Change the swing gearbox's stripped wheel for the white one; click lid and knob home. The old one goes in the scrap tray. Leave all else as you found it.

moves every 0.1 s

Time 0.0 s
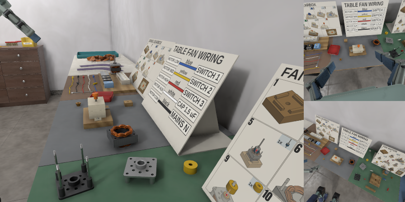C517 R404502433567573513537482409138e304424360

R500500500500500500487
R512507499501501502500
R531518499501502506500
R545526499502502509500
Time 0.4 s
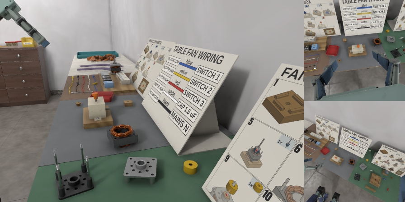C517 R413507434563577512536485408125e309422365

R547528498502502509500
R546527497502503508500
R546526498502503508500
R546526498502503508500e542509539
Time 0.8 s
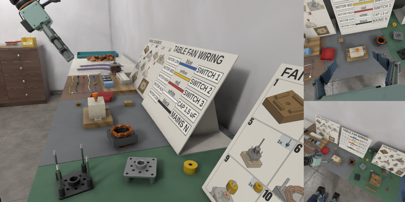C517 R431518434553584512534492406125e327422382

R546527497502503508500
R542532498503502508500
R537539497503503508500
R523530499502502506500
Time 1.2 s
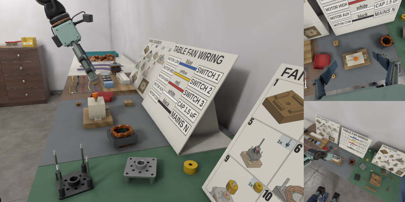C517 R449532433541590512531499405125e347430395

R509513500
hold
hold
R499503501500500500460e501499496
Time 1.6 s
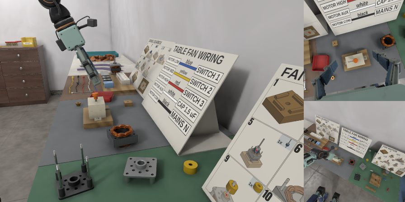C517 R451535434539591512530500405125e352431395

R496518500500500500460e507502494
R493532499500501500460e512504495
R494529500500501500460e511504497
R497517500500500500460e507503498
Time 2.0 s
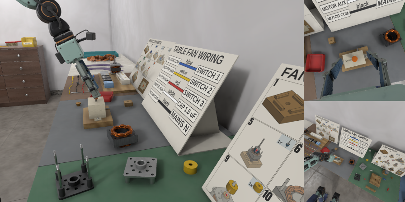C517 R449546433539591512529500404085e356433393

R499507500501499500460e504502497
R500503500500500500463e502501497
Re501500498
hold
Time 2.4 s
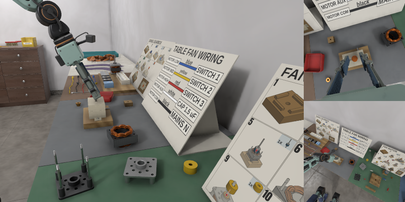C517 R449548433539591512530500404040e357433392

hold
R500500499500500500460
hold
R500500500
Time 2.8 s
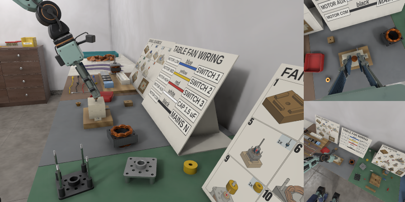C517 R449548433539591512530500404023e357433392

hold
hold
hold
hold
hold
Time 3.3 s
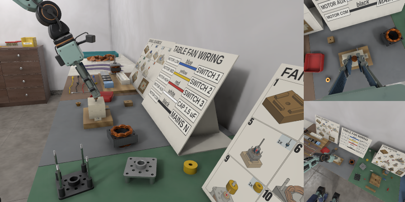C517 R449548433539591512530500404020e357433392

R500496500
R500491499
R497483491501501500500e492493488
R493481480501503500500e486490483
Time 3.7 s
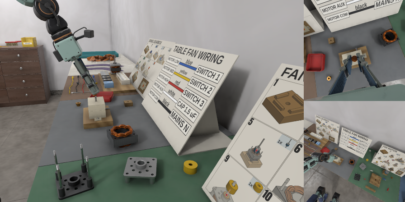C517 R448542430540591512528500404020e355432390

R490489467500505500500
R488498460500506500500
R487503456500507501500
R486504455500507501500
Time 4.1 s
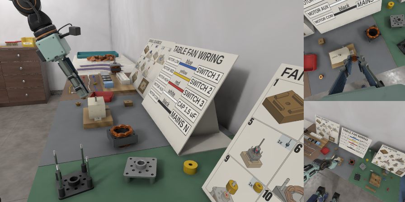C517 R444542412540591509519501402020e348428383

R486508457499506500500
R487515460499506500500
R491528472e510503489
R495540485500502501500e524509490
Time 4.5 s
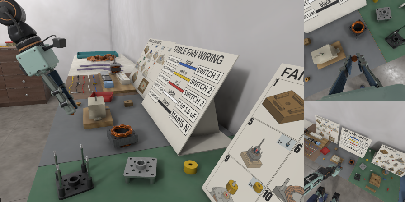C517 R440549398541591506513500401020e347427378

R499545494e531513498
R499543500e530515508
R499531501e521511511
R499518500e512507509
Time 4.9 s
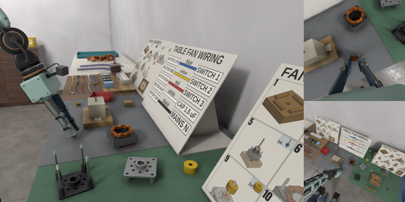C517 R439566397541591505512501401020e359433380

R500506500e505503504
R500502500e501501501
hold
hold
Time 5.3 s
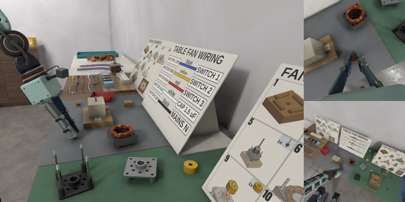C517 R439568397541591505512500401020e360433381

R500500500500500500520
hold
hold
hold
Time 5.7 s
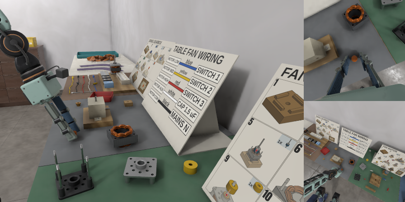C517 R439568397541591505512500401039e360433381

hold
hold
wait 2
R500480500
R500460500
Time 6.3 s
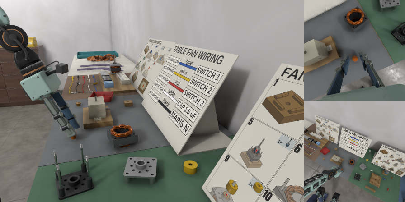C517 R439562397541591505512500401040e358432379

R501452501
R503455506500500500540
R506465520500497500540
R510478535500495500540
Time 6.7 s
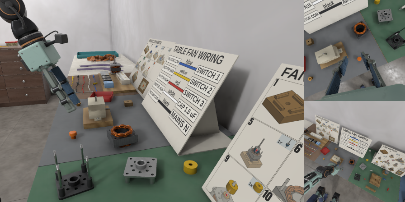C517 R441545403541591506514500401059e347427375

R514489545500494500540
R515497549500493500540
R515501550500492500529
R515503548500493500500
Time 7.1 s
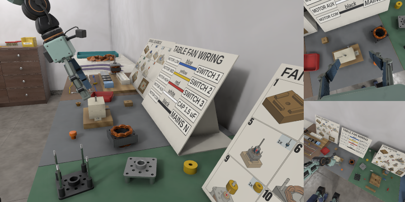C517 R446543422540591509524500403107e354430381

R511514539500495500500
R508525529501496500500
R505526515501497499500
R501519503
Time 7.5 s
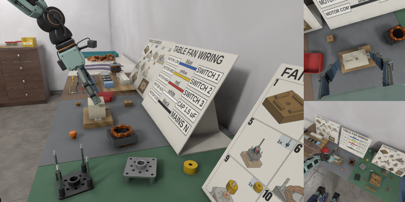C517 R449553435539591512530500405108e363436387

R499514500
R500512499
R500508500
hold
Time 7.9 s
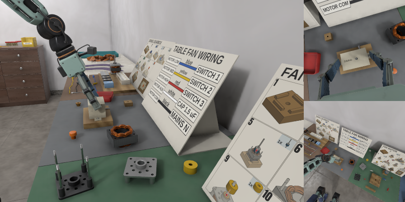C517 R449557435539591512530500405108e365437389

R500500500
R500500499500500500460
R500500499500500500460
R500500500500500500460
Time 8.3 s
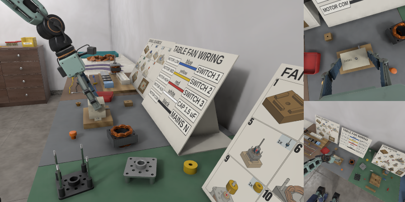C517 R449557435540591512530500405096e365437388

R500500501500500500460
R500500500500500500490
R500500500500500500490
R500500500500500500490
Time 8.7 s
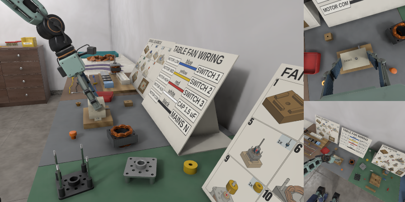C517 R449557435540591513530500405089e365437388

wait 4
R500496500
R500490500
R500477500
R499469500
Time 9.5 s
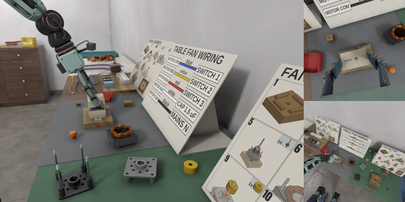C517 R449552435540591513530500405089e363436387

R496467499
R488471497
R472484492
R459499489
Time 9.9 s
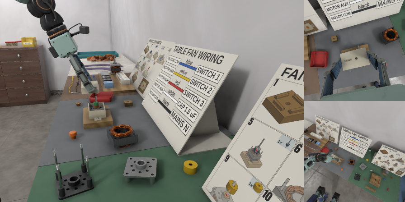C517 R442541433540591513530500405089e353430383

R456509489
R458515490
R470528492
R483541495
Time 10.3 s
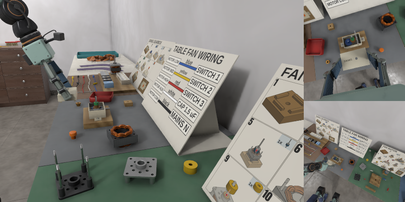C517 R425548428540591513530500405089e343426382

R493547499
R497546500
R499532500
R500518500
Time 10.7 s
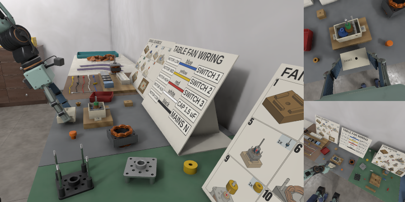C517 R424565427539591513530500405089e352431392

R500506499
R500501499
hold
hold
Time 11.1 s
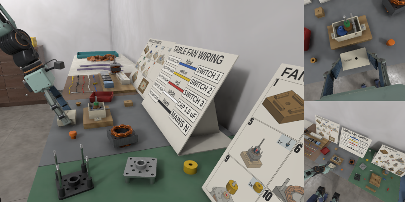C517 R424568427540591513530500405089e353432394

R500500500500500500519
hold
hold
hold
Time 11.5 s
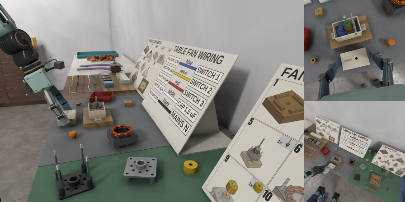C517 R424568427540591513530500405108e353432394

hold
hold
R500483500
R501465500
R501457499
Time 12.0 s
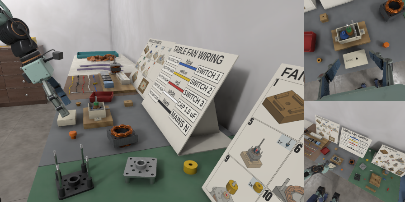C517 R424558427540591512530500405108e350429387

R503460501500500501460
R513464504500500501460
R524472505500500500460e501499497
R535484507500500500460e517505502
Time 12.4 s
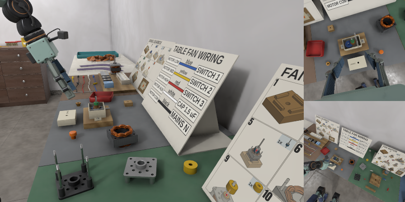C517 R431544429540591512530500405074e345426381

R542494509500500500460e530512503
R545500508500500500463e534516503
R542501507e531516504
R525500504
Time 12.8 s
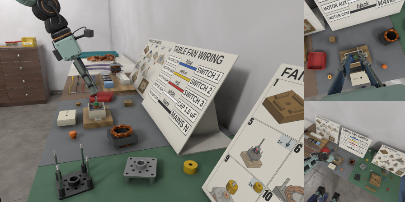C517 R449543433538592512530500405030e359433383

R508500501
R500499500
hold
R500503500
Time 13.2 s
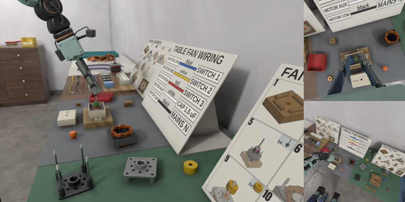C517 R449543433539591512530500405030e360433383

R500515500
R500528500
R500526500
R500515500
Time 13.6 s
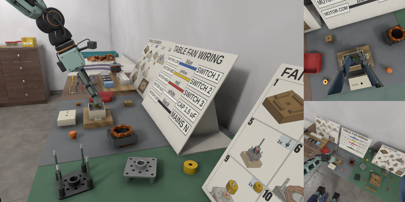C517 R450553433539591512530500405030e364436385

R500506500
hold
hold
R500500500500500500470
hold
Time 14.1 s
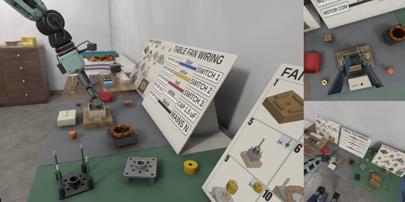C517 R450554433539591512530500405030e364436386

hold
hold
hold
hold
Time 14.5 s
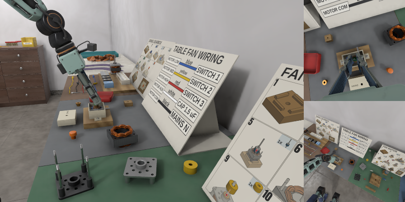C517 R450554433539591512530500405016e364436386

hold
hold
R500484500
R500470498500501500500
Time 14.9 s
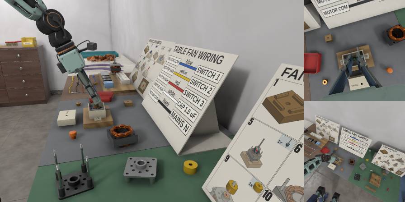C517 R450552433540591512530500405016e363436385

R500469488500502500500
R502479475500504501500
R503491462500506501500
R503500453500507500500
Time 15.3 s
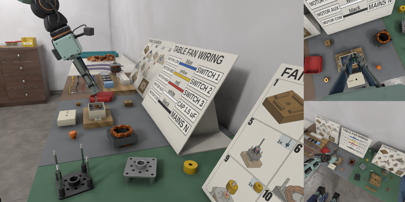C517 R451542423540591510524500403016e358432379

R502507450500508500500
R503511452500507500500
R502525464500506500500
R501540478499504500500
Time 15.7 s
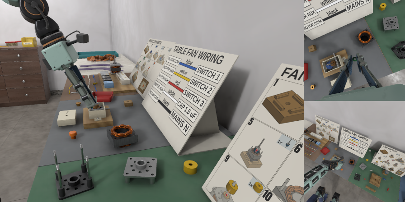C517 R453546405541591507515501401016e358432374

R501548491
R500548498
R499534500
R499519501
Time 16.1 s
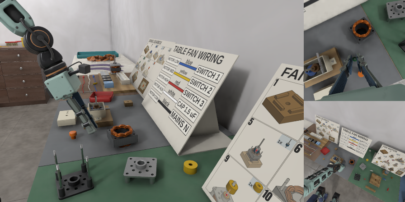C517 R453567401541591505513500401016e368438378

R499507501
R500502500
hold
hold
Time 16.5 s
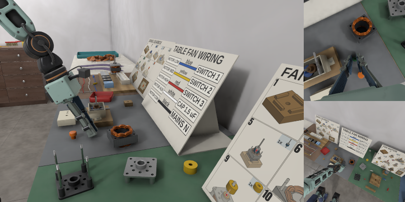C517 R453569401541591505513500401016e369439379

R500500500501500500514
hold
R500500500500500500500
hold
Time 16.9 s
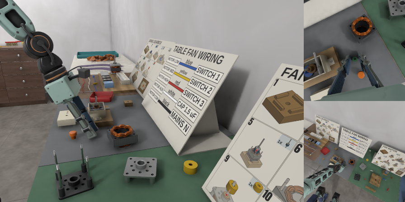C517 R453569401541591505513500401030e369439378

hold
hold
R500481500
R500462500e478485490
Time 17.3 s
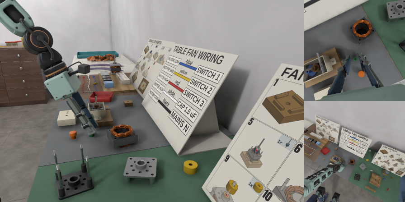C517 R453563401541591505513500401030e368438377

R500455500
R500457502
R500457506500499500500
R500461514500498500500
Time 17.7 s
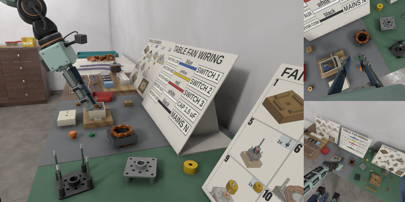C517 R453544403541591506514500401030e357431373

R499475529500495501500
R499489542500493501500
R498497548500493500500
R497501548500493500500
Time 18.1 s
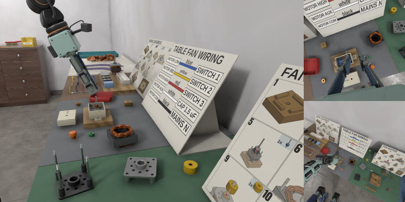C517 R451539421540591509523500403030e356431377

R498508544500493500500
R498517536500494500500
R499530521
R500538507
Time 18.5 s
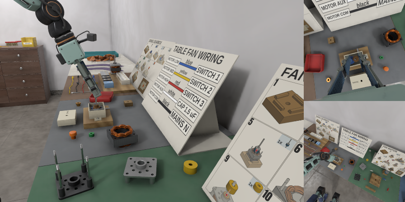C517 R450546433539591511529499404030e362435383

R500530500
R500516499
R499507499
hold
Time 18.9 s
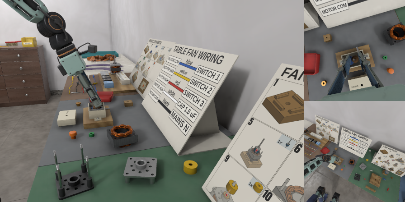C517 R450556433539591512529500404030e366437385

hold
hold
R500500500500500500470
hold
hold
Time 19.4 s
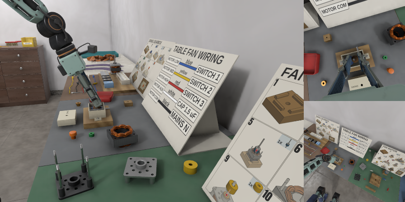C517 R450556433539591512529500404021e366437385

hold
hold
hold
hold
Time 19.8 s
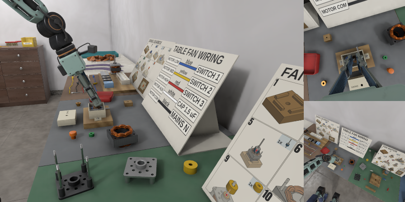C517 R450556433539591512529500404015e366437385

hold
R501486500
R501472500
R499467500
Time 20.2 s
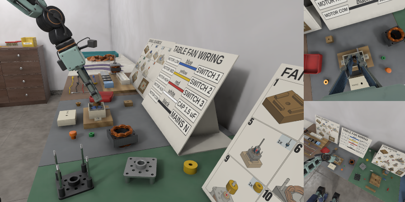C517 R450551433539591512530500404015e363435384

R499470500
R500481500
hold
hold
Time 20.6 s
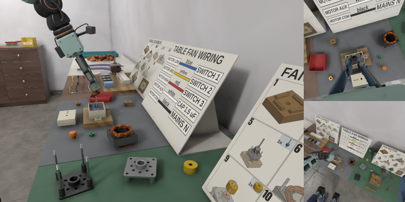C517 R450541433539591512529500404015e360433382

R500501500
R500500503
R498498520501500499500
R495497538
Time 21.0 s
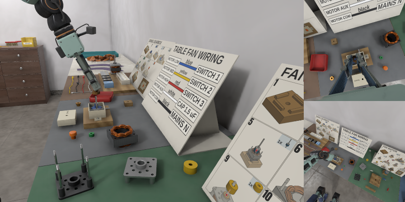C517 R450541435539591512529500404015e360433383

R494497547500500499500
R494498548500500498500
R494499547e502506527
R494499547501499498500
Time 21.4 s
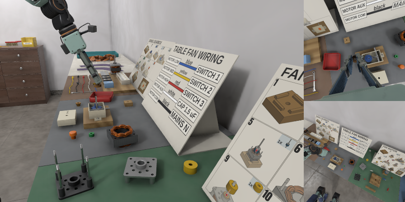C517 R446540457541590513529500404015e361436394

R494500548
R494501546501500498500
R494504547
R494507546500500498500
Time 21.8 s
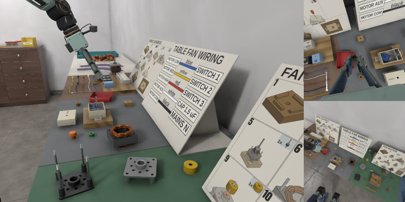C517 R442541478543589513530500405015e363441405

R495515542500500498500
R496521535501500498500
R497516521
R499505507
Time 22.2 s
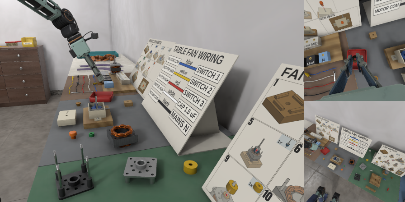C517 R440548493545588513529499404015e365448416

R500499500
hold
R500503500
R502516498
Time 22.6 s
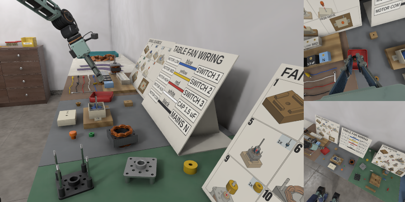C517 R440548493545588514530500404015e365448416

R503531496
R502534497
R500528499
R500520499
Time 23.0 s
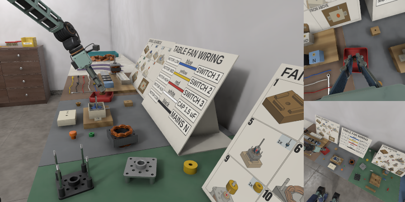C517 R440560492545588514530500404015e367453420

R500514500
R500507500
hold
hold
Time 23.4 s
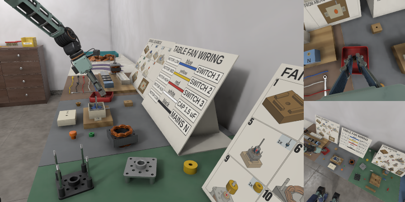C517 R441565492545588514530500404015e368455421

R500500500500500500515
hold
hold
hold
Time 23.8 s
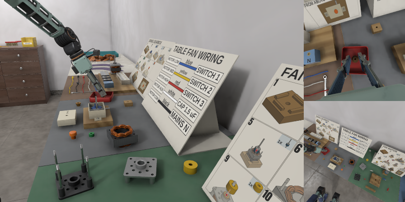C517 R441565492545588514530500404030e368455421

hold
hold
R501477497500502500500
R502454493500504500500
R504446488500505500500
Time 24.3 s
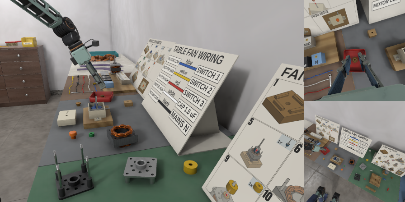C517 R441555490546588513527500404030e366450418

R506451482500506500510
R508460472500506500500
R510468462500506500500
R512480454499506500500
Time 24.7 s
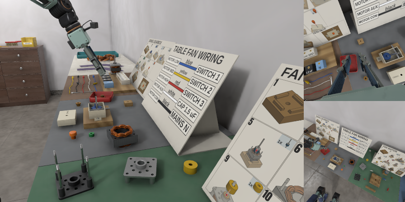C517 R445537479547588509518500402030e362442408

R513489449499505500500
R513493448500505500500
R512494448500505500500
R512494449499505500500
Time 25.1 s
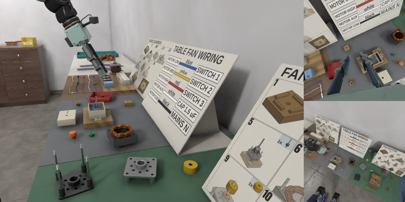C517 R451533456548588505511500401040e359436397

R513494449500505500500
R513494448500505500500
R513494447499505500500
R512495449499505500500
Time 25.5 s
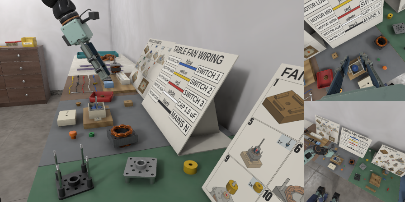C517 R459530431548588501503500400040e357433388

R512495448500505500500
R512494448500505500500
R513494448500505499500
R513494450499505499500
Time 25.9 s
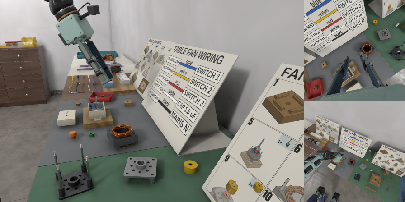C517 R465527408549587498495500400040e356431380

R512494448499505500500
R513494447500505500500
R513495448500505500500
R512495450499505500500
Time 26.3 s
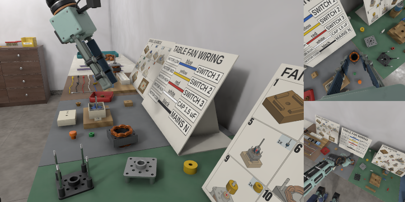C517 R471525388548587495489500401040e358432373

R512494449499505499500
R513494447500505499500
R513494447500505499500e508506487
R513494449500505500500
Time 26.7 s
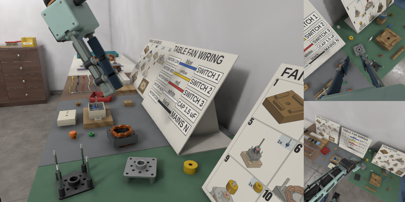C517 R479522363548587491480500402040e361434367

R512495449499505500500
R512495448499506499500
R512494448500505499500
R513494447500505499500
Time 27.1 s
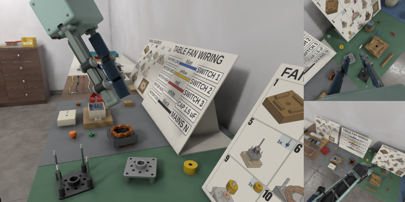C517 R485519340547587487473500404040e366438360

R513495447500505499500
R513494449499505499500
R513494448499505499500
R513495448499505499500
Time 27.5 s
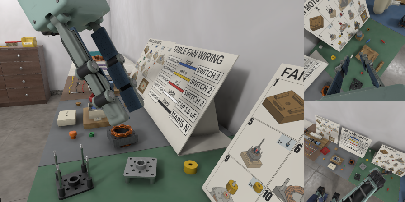C517 R492517317547587483466500406040e373446350

R511495452500505499500
R507496471
R502499491
hold
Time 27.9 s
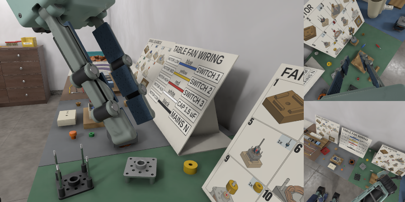C517 R494516307546587482463501407040e378453345

hold
hold
hold
R500499502 B500499500
R499500503 B500497500
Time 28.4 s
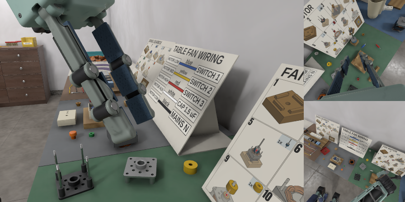C517 R495516307547586482463501407040e378452345

R499500503 B500496500
R498500503 B501496500
R498500504 B501496500
R497500506 B501494500
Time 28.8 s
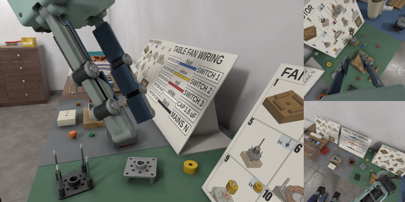C517 R495516307547586482463500407040e378451344

R497501506 B500493500
R497500506 B500492500
R496500508 B501492500
R496500508 B501491500
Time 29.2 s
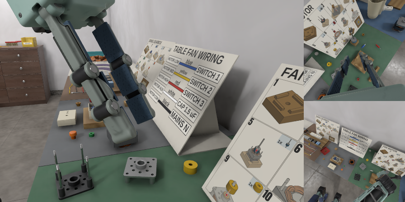C517 R495516307547586482462501407040e377448343

R495500509 B501490500
R495499509 B501489500
R494500510 B501489500
R495501511 B501488500
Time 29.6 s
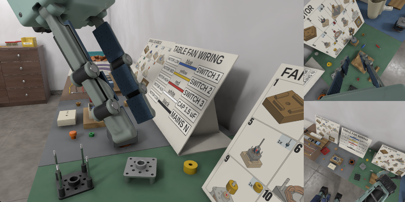C517 R495516307547586482463500407040e377445341

R494500511 B502487500
R494500512 B502487500
R493500512 B501487500
R493500513 B501486500
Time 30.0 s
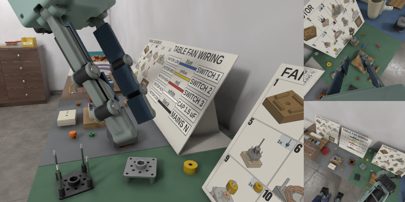C517 R495516307547586481463500407040e377442339

R493500513 B501485500
R493500514500500501500 B502485500
R493499513 B502484500
R493500514 B502484500
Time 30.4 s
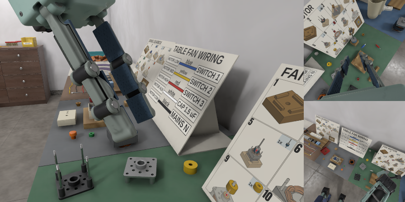C517 R495516307546587481463500407040e377439336

R493501514 B501484500
R492500515 B501484500
R492500515 B502483500
R492500514 B502483499
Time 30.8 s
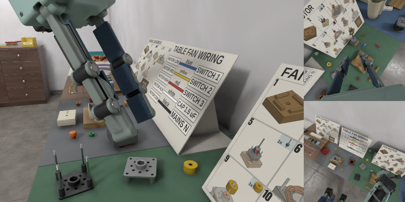C517 R495516307547586481463500407040e377436333

R493500515 B502483499
R491499515 B502483500
R492501514 B502483500
R493500515 B501483500
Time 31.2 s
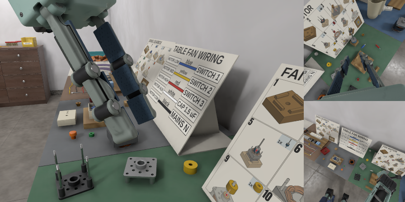C517 R495516307547586481462500407040e378433330

R492500515 B501483500
R492500514 B502484500
R492500515 B502484500
R493500515 B502484500
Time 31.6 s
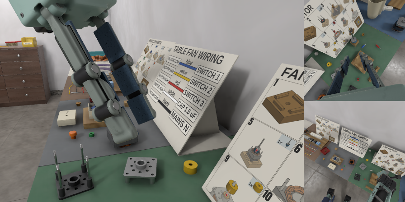C517 R495516307546587481462500407040e378431326

R493500514 B501484500
R493501514 B501484500
R493500513 B501485500
R493500513 B502485500
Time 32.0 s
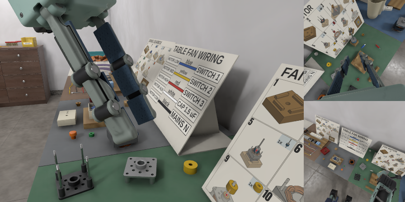C517 R495516307547586481462500407040e378429322

R493500513 B502486500
R493500512 B502486500
R494500511 B501487500
R495500511 B501487500
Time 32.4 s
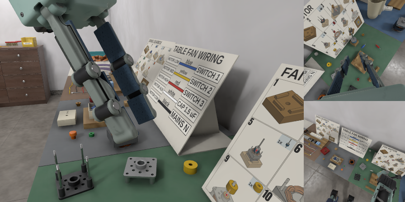C517 R495516307547586481462500407040e379428319

R495500510 B501488500
R495500510 B501489500
R495500510 B501490500
R495500509 B501490500
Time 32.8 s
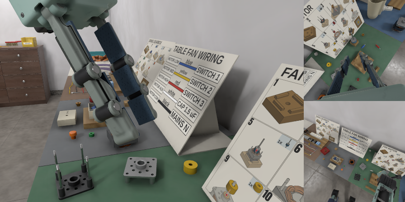C517 R495516307546587481462500407040e379427316

R496500508 B501491500
R496500507 B501492500
R496500507 B501492500
R497500506 B501493500
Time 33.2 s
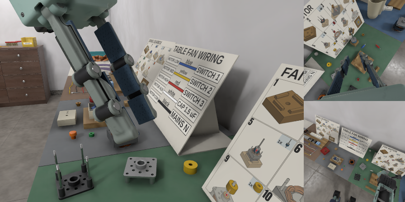C517 R495516307547586481462500407040e379427314

R498500504 B500494500
R498500504 B500495500
R498500504 B500496500
R498500503 B501497500
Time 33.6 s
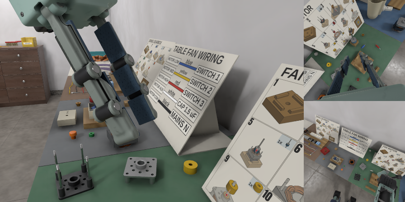C517 R495516306546587481462500407040e380426312

B501498500
R499500501
hold
hold
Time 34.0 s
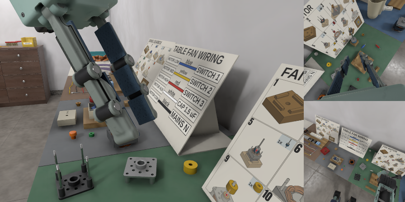C517 R495516306546587481462500407040e380426312

hold
R502501503500499500500
R510507520500493498500
R520513538500486496500
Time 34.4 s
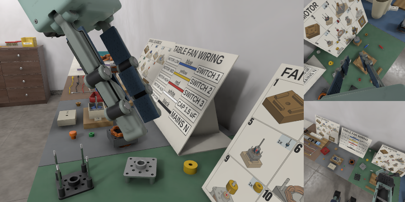C517 R498518312549586485469501405040e381426312

R524516547500483495500
R525516547500483495500
R524516547500483495500
R525516547500483495500
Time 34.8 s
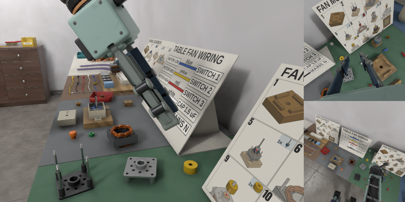C517 R507525334557582499495502400040e389430314

R527517544500482495500
R530519540500482495500
R534523535500482494500
R537526531500482494500e540529484
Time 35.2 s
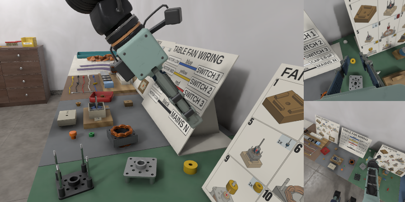C517 R520535352561578514522501402040e403437314

R540528526501483495500e544537473
R538526520501484495500e541541470
R524516511501490496500e525528479
R509504503
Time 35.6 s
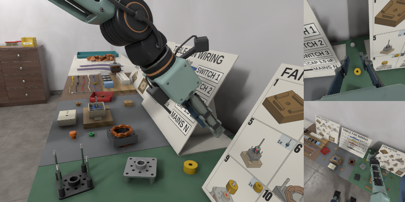C517 R533544359561575525539500408040e419453305

hold
hold
hold
hold
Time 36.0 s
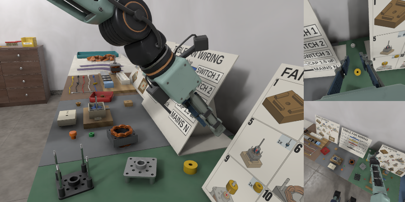C517 R533543359562574526539500408040e419453304

R512509505500499500500e512515498
R525518511e523530500
R530523512
R529519513
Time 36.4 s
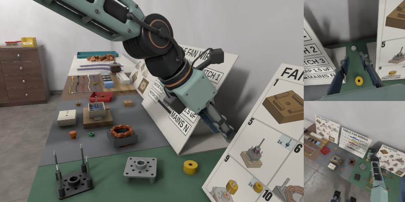C517 R541550363561575527540500408040e427463305

R529519512500499499500
R529520512
R530520512
R528519513
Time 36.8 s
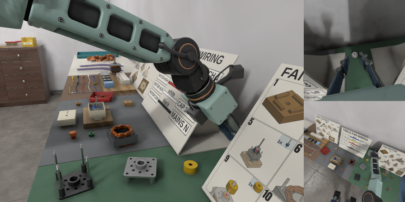C517 R554558369560575527541500409040e437481311

R516511508
R505502502
hold
hold
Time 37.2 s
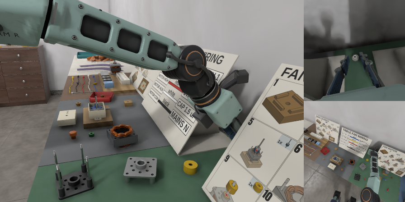C517 R558561371561574527541500409040e439487314

R506506503500500500485
R511511505
R510514505
R506510503
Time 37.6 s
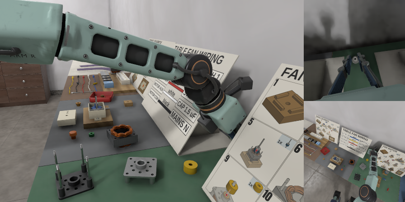C517 R561565373560575527541500409025e440494318

R503505500500500499500
R501503500
hold
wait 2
R500500500500500500475
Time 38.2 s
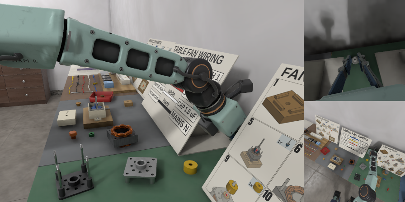C517 R562567373561574527541500409025e441496318

hold
hold
hold
hold
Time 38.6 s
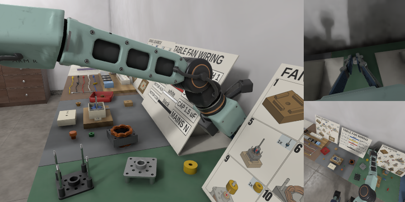C517 R562567373561574527541500409015e441496318

hold
hold
hold
R496490499e498492491
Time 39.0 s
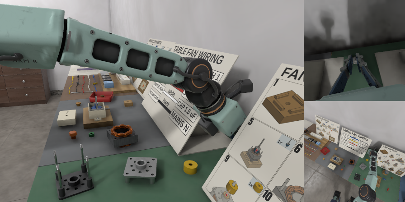C517 R562567373561574527541500409014e441496318

R492480497e496481487
R483472492e490464482
R473472490
R464472485
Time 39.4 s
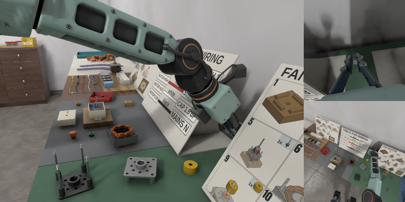C517 R555556370562574527541500409014e437481311

R459474483
R457475483
R457475484
R456478487
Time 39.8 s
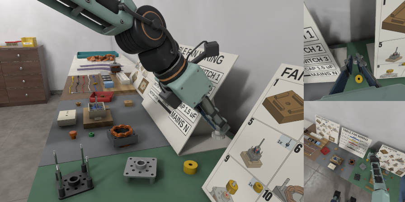C517 R537545362562574527541499409014e423458302

R454480492
R451487502500501501500
R450494511500503501500
R451498519500503501500
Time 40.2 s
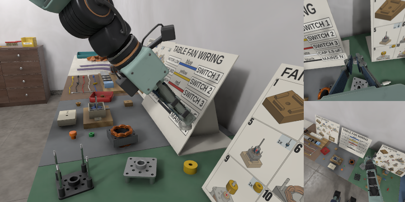C517 R516539361563573526539500408014e407441305

R455500524499502502500
R458501530499502502500
R460501536500502501500
R464500539500502500500
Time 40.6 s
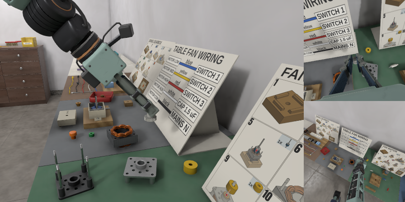C517 R496538372562574524536500407014e392432323

R468500540
R469501542499502501500e483497524
R470501542e487499518
R470501543500501500500e489500516
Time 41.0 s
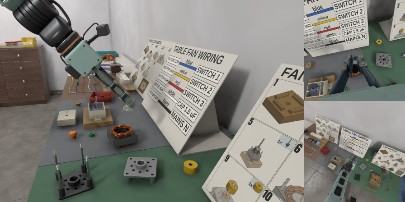C517 R482538390563574522534500406014e383430335

R470501543500501500500
R470501543
R470501543500501500500
R471500542
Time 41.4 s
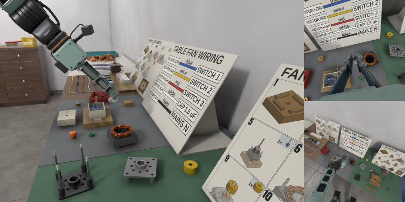C517 R467538408564574521532500405014e379431342

R470500542500501500500
R470500544
R471502542501501500500
R476507534
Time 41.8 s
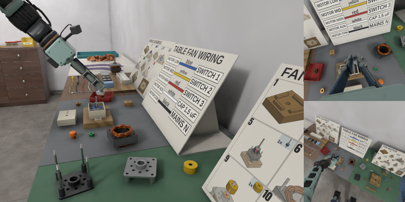C517 R454539426564574520530500405014e377433350

R482512526500500500500
R491509514
R497503504
hold
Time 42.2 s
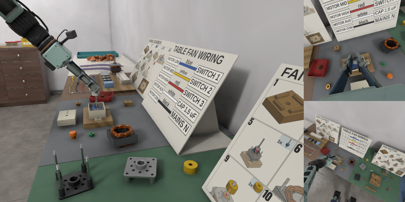C517 R448542433564574520530500405014e377436355

hold
R500503500
R499505500
R499507500500501500500
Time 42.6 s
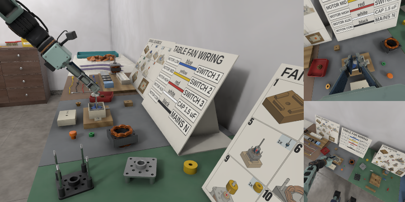C517 R448543433564574520530500405014e378436355

R500506500
R500504500
hold
hold
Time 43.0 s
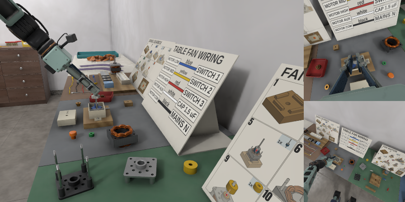C517 R448545433564574520529500404014e378437356

hold
R500509500
R500518500
R501521500
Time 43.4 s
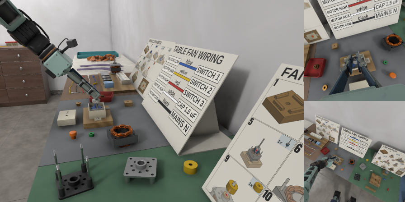C517 R448550433564574520529500404014e378438358

R500519500
R499515500
R499511500
hold
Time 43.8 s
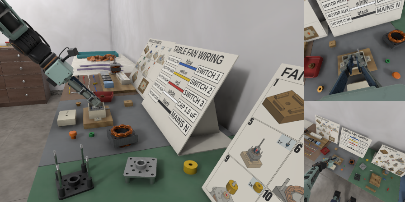C517 R448556433564574520529500404014e379441362

R501501500
hold
hold
R500500499500500500516
hold
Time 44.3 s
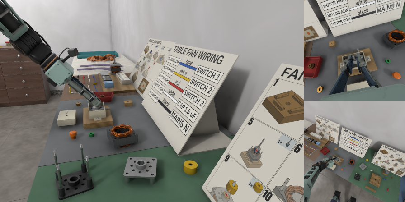C517 R448556433564574520529500404015e380441362

R500500500
hold
hold
hold
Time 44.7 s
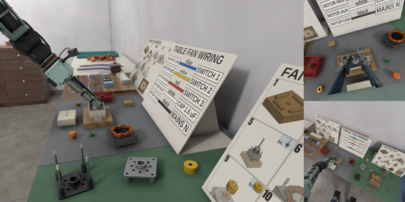C517 R448556433564574520529500404029e380441362

hold
R500482499
R501466496500500502506
R503467482499500505500
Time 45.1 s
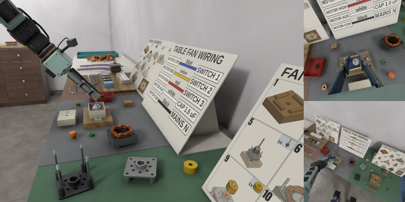C517 R448546431563575520529500404033e378438358

R504480468498500509500
R504491459497500511500
R505498455497500512500
R505504454497500513500
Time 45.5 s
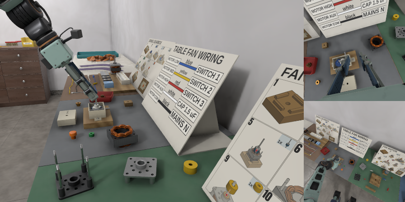C517 R451543413550585516529500404036e380431343

R505509457497500512500
R504523469497500509500
R502537483498500505500
R500545492
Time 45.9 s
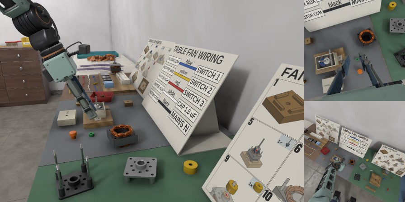C517 R453553402540591513530500404036e386432338

R499542497
R499526499500500500500
R500508500
hold
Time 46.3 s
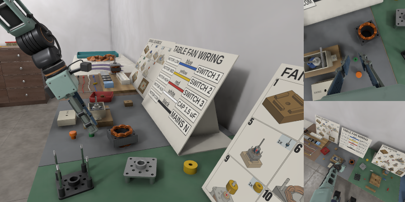C517 R453565401540591512530500404036e390436344

hold
R500504500500500500494
R499508500
R499510500
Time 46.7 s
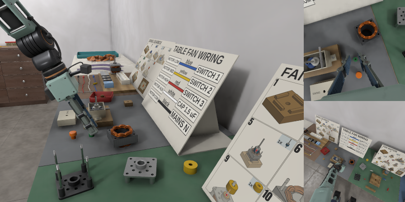C517 R453567401540591513530500405030e390437345

R499510499
R500506499
R500502500
hold
R500500500500500500470
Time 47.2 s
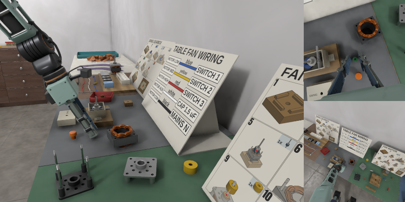C517 R453569401540591513530500405030e391438347

hold
hold
hold
hold
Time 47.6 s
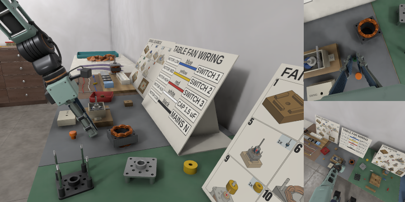C517 R453569401540591513530500405016e391438347

hold
hold
hold
R500482500
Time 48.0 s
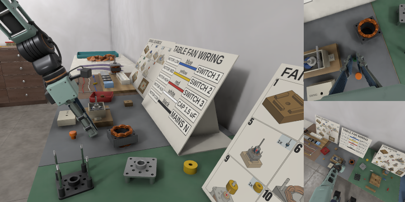C517 R453569401540591513530500405015e391438347

R500463500
R500455500
R500457503
R500461514
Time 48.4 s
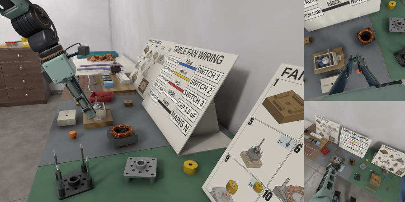C517 R453551401540591513530500405015e386432337

R499467525
R499480536
R498492543
R498499546
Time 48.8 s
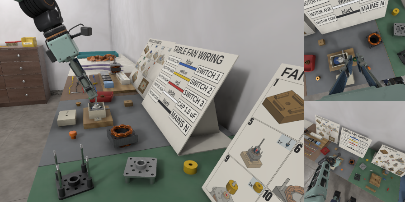C517 R451541416539591512530500404015e387433341

R498501545
R499506537
R499511528
R499508515
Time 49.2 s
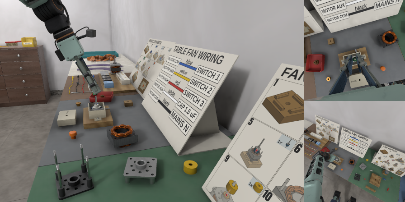C517 R450544432539591512529500404015e391440352

hold
R500499500
hold
hold
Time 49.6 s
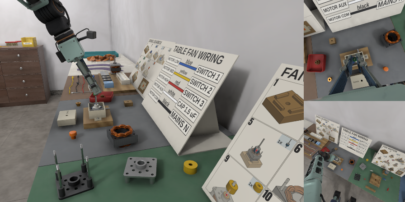C517 R450544433540591513530500404015e391441353

R500502500
R500504500
R499506500
R499506500
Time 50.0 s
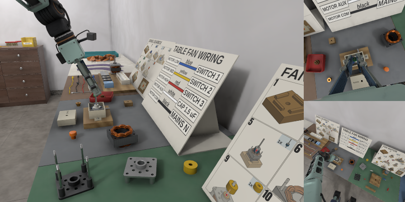C517 R449546433540591513530500404015e391441353

R500504499
hold
hold
R500500500
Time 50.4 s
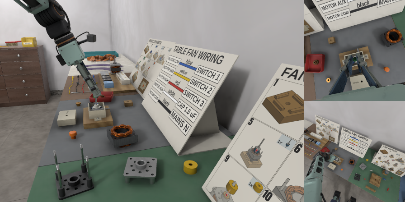C517 R449547433540591513530500404015e392441353

R500502500
R500510500
R500518500
R500518500
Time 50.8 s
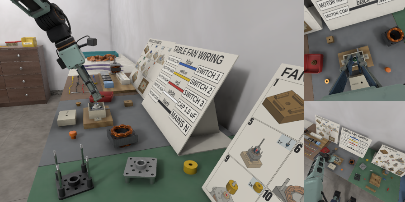C517 R449551433540591512529500404015e392443355

R500511501
R500505500
R500501500
hold
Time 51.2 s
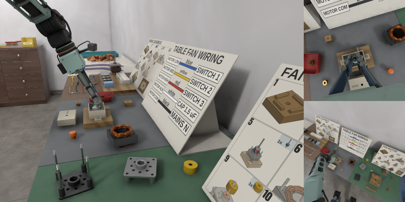C517 R449554433540591513530500404015e393443356

hold
R500501500499500500514
hold
hold
hold
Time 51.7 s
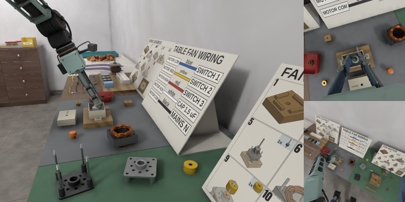C517 R449554433540591512530499404029e393444356

hold
hold
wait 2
R498482500
R493467499500500500540
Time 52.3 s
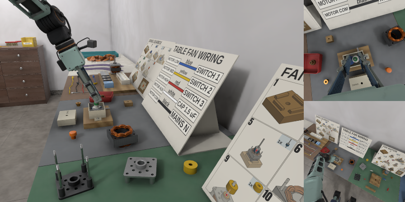C517 R449551433540591512530499404030e392443355

R479471496500500500540
R465486493500500501540
R457496493500500501540
R458502493500500500540
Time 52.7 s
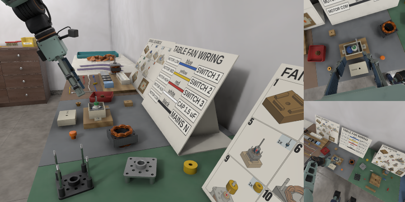C517 R436543430539591513530500405063e384435349

R463515493499500500540
R472527494499500500535
R485538497
R495541499500500501500
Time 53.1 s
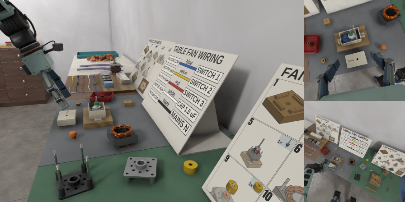C517 R424556427540591512530500405113e380435352

R499527500
Re499502506
hold
hold
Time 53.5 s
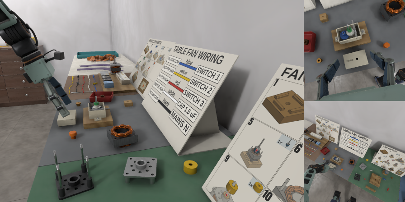C517 R424560427539591512530500405113e380437356

R500509500500501500496
R499518500
R498518500
R500512499
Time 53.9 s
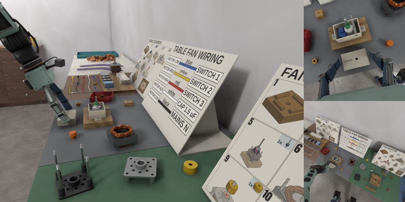C517 R423567427540591512529500404109e381439359

R500507500
hold
hold
R500500499500500500460
R500500499500500500460
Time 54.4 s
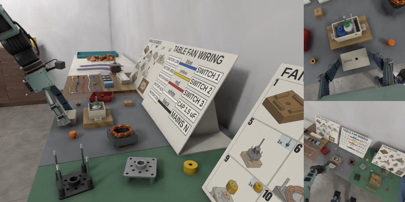C517 R423568427540591512529500404109e381440360

R500500500500500500460
R500500500500500500460
R500500500500500500460
R500500500500500500490
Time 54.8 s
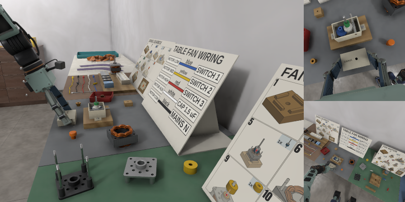C517 R423568427540591512529500404089e381440360

R500500500500500500490
R500500500500500500490
hold
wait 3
R500480500
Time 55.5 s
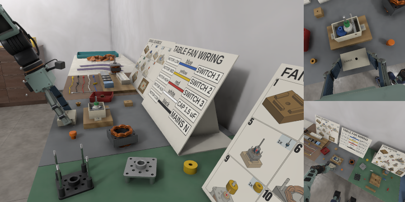C517 R423567427539591512529500404089e381440360

R500459500
R501450500
R505455502
R518461506
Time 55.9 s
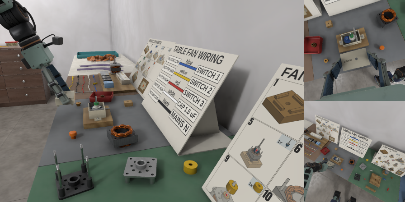C517 R425547428540591512529500404089e378433350

R531470508
R541484510
R545496511
R541506510
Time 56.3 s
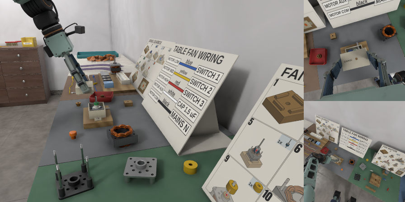C517 R440541432539592511529500404089e386437351

R531510508501499499500
R517507504
hold
hold
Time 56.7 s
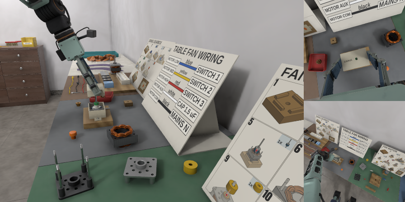C517 R449543435539591512530500405089e391441353

hold
R500514500
R500525500500501500500
R500524501
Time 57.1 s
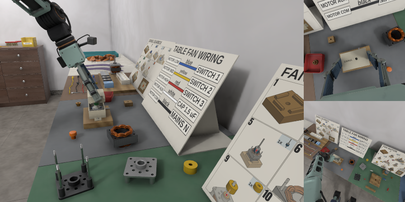C517 R449550435539591512529500404089e392442355

R499515501
R500508499
hold
hold
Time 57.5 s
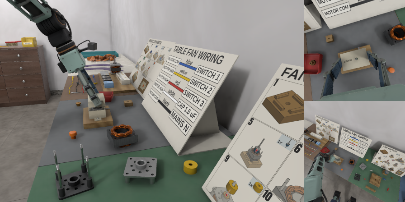C517 R449553435540591512529500404089e392444357

hold
R500506501
R500512501
R500516500
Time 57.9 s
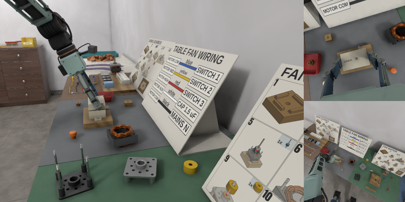C517 R449556435539591512529500404089e393445358

R500514499
R501512500
R501512500
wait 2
R501505500
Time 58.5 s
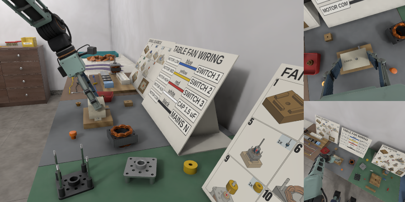C517 R449557435540591512529500404089e393445359

R501499500
R501498500
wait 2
R501499500
R501500500500500501519
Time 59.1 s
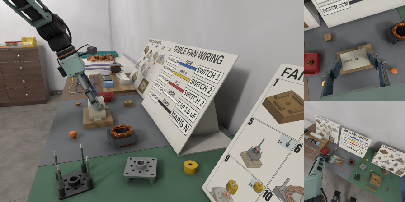C517 R449557435540591512529500404089e393445358

hold
hold
hold
R499501500500500500500
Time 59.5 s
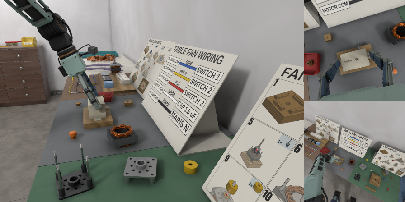C517 R449557435539591512529500404108e393445358

hold
hold
hold
R500480499
R499463495500500500460
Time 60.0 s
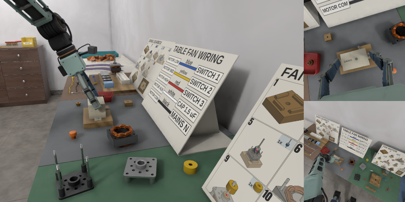C517 R449554435539591512529500404108e392444357

R494464480500500500460
R490480465500500500460
R487490456500500500460
R486497452500500500460
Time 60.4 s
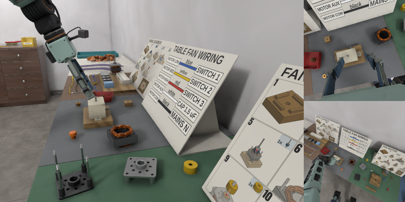C517 R445543421540591513529500404073e385434345

R486500452499500501473
R486503453499500501500
R488515460
R491529469
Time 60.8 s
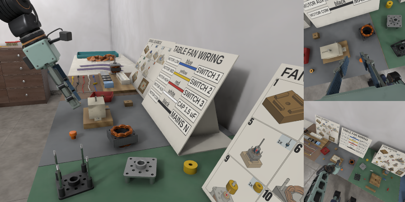C517 R440546401540591513530501405046e377427334

R495542484
R497545495
R499529500
R500508500
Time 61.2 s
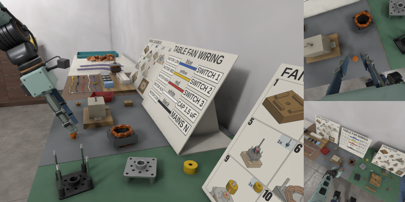C517 R439562397539591512530500404046e382431340

hold
R500500500
R500502500500500500494
R499506500
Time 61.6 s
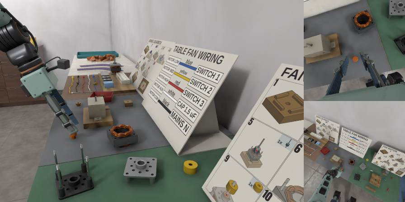C517 R439562397539591512529500404044e382431341

R499511500
R499513499
R499511500
R500507499
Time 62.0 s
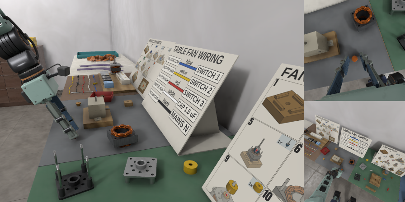C517 R439567397539591512529500404040e383433344

R500503500
hold
hold
R500500500500500500460
hold
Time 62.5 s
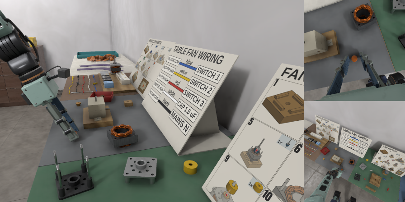C517 R439568397539591512530500404040e383433345

hold
hold
hold
hold
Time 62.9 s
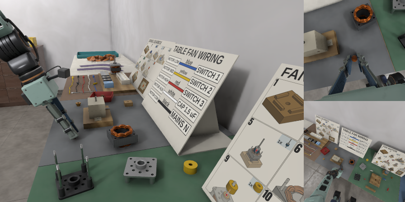C517 R439568397539591512530500404020e383433345

hold
hold
R501479500
R501459501
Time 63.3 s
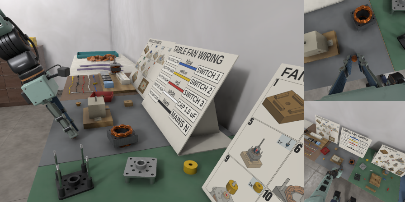C517 R439567397539591512530500404020e382432342

R500451501
R502455505
R506461517
R510470530
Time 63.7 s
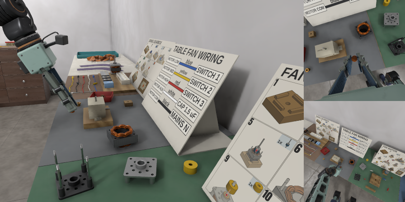C517 R440545400539591513530500404020e376427332

R513485541
R515495547
R516500547
R515501546
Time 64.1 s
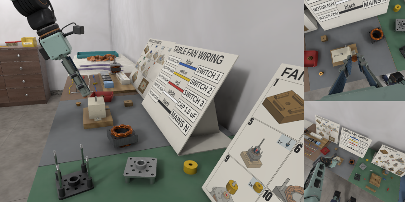C517 R445541419539591511529500404020e385433343

R513506540
R510510531
R505507516
R502502504
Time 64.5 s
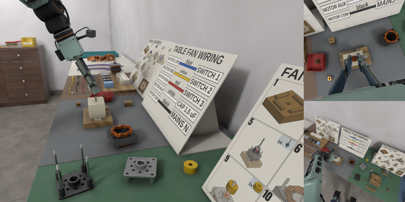C517 R449544433539591511529500404020e391440352

hold
R500500500
hold
R499502500
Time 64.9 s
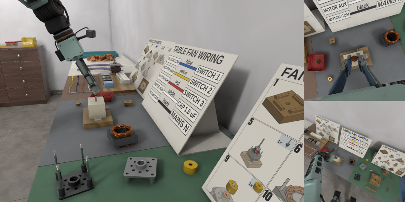C517 R449544433539591512529500404020e391440352

R499504500
R500506500
R500507500
hold
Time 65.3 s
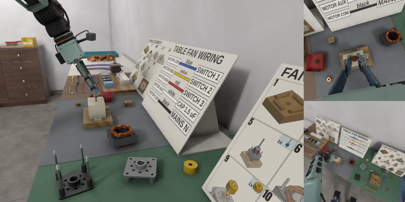C517 R449546433539591512529500404020e391441353

hold
hold
R500506500
R500510500
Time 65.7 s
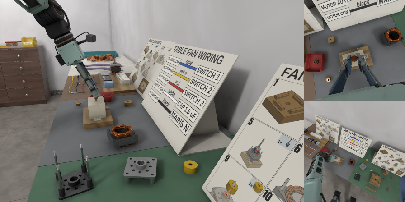C517 R449547433539591512529500404020e392441353

R500507499
R500506499
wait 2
R501502500
R501498500
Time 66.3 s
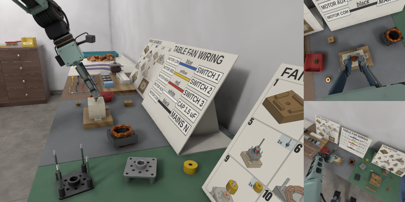C517 R449547433540591512529500404020e392441353

R500497500
hold
hold
R500500500
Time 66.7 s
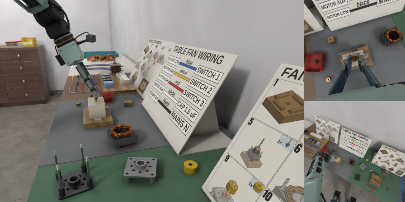C517 R449547433539591512529500404020e392441353

R500501500500500500520
R500502500
hold
hold
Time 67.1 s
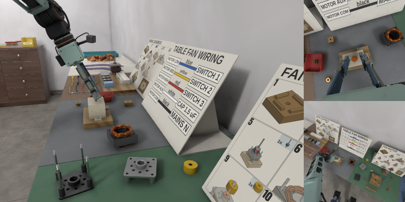C517 R449548433539591512529500404040e392441353

hold
hold
R500482500
R498465499
R489460497
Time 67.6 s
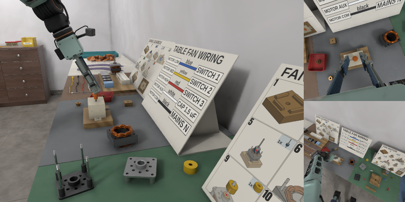C517 R448540433539591512529500404040e390439351

R481465496
R475469494
R473474492
R482485495
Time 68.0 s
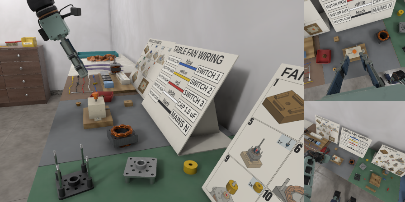C517 R438526430540591513530500404040e381432344

R494496499
hold
hold
hold
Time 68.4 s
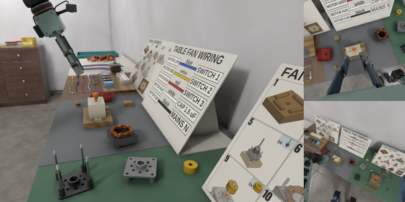C517 R437525429539591512529500404040e380431343

hold
hold
hold
hold
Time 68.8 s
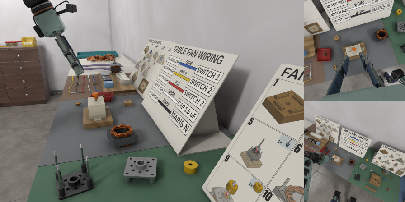C517 R437525429539591512529500404040e381431343

hold
hold
hold
hold
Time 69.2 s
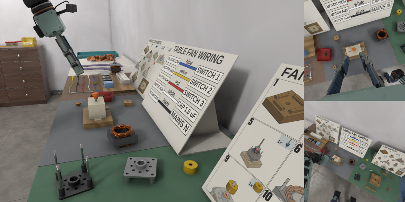C517 R437525429539591512529500404040e381431343

done
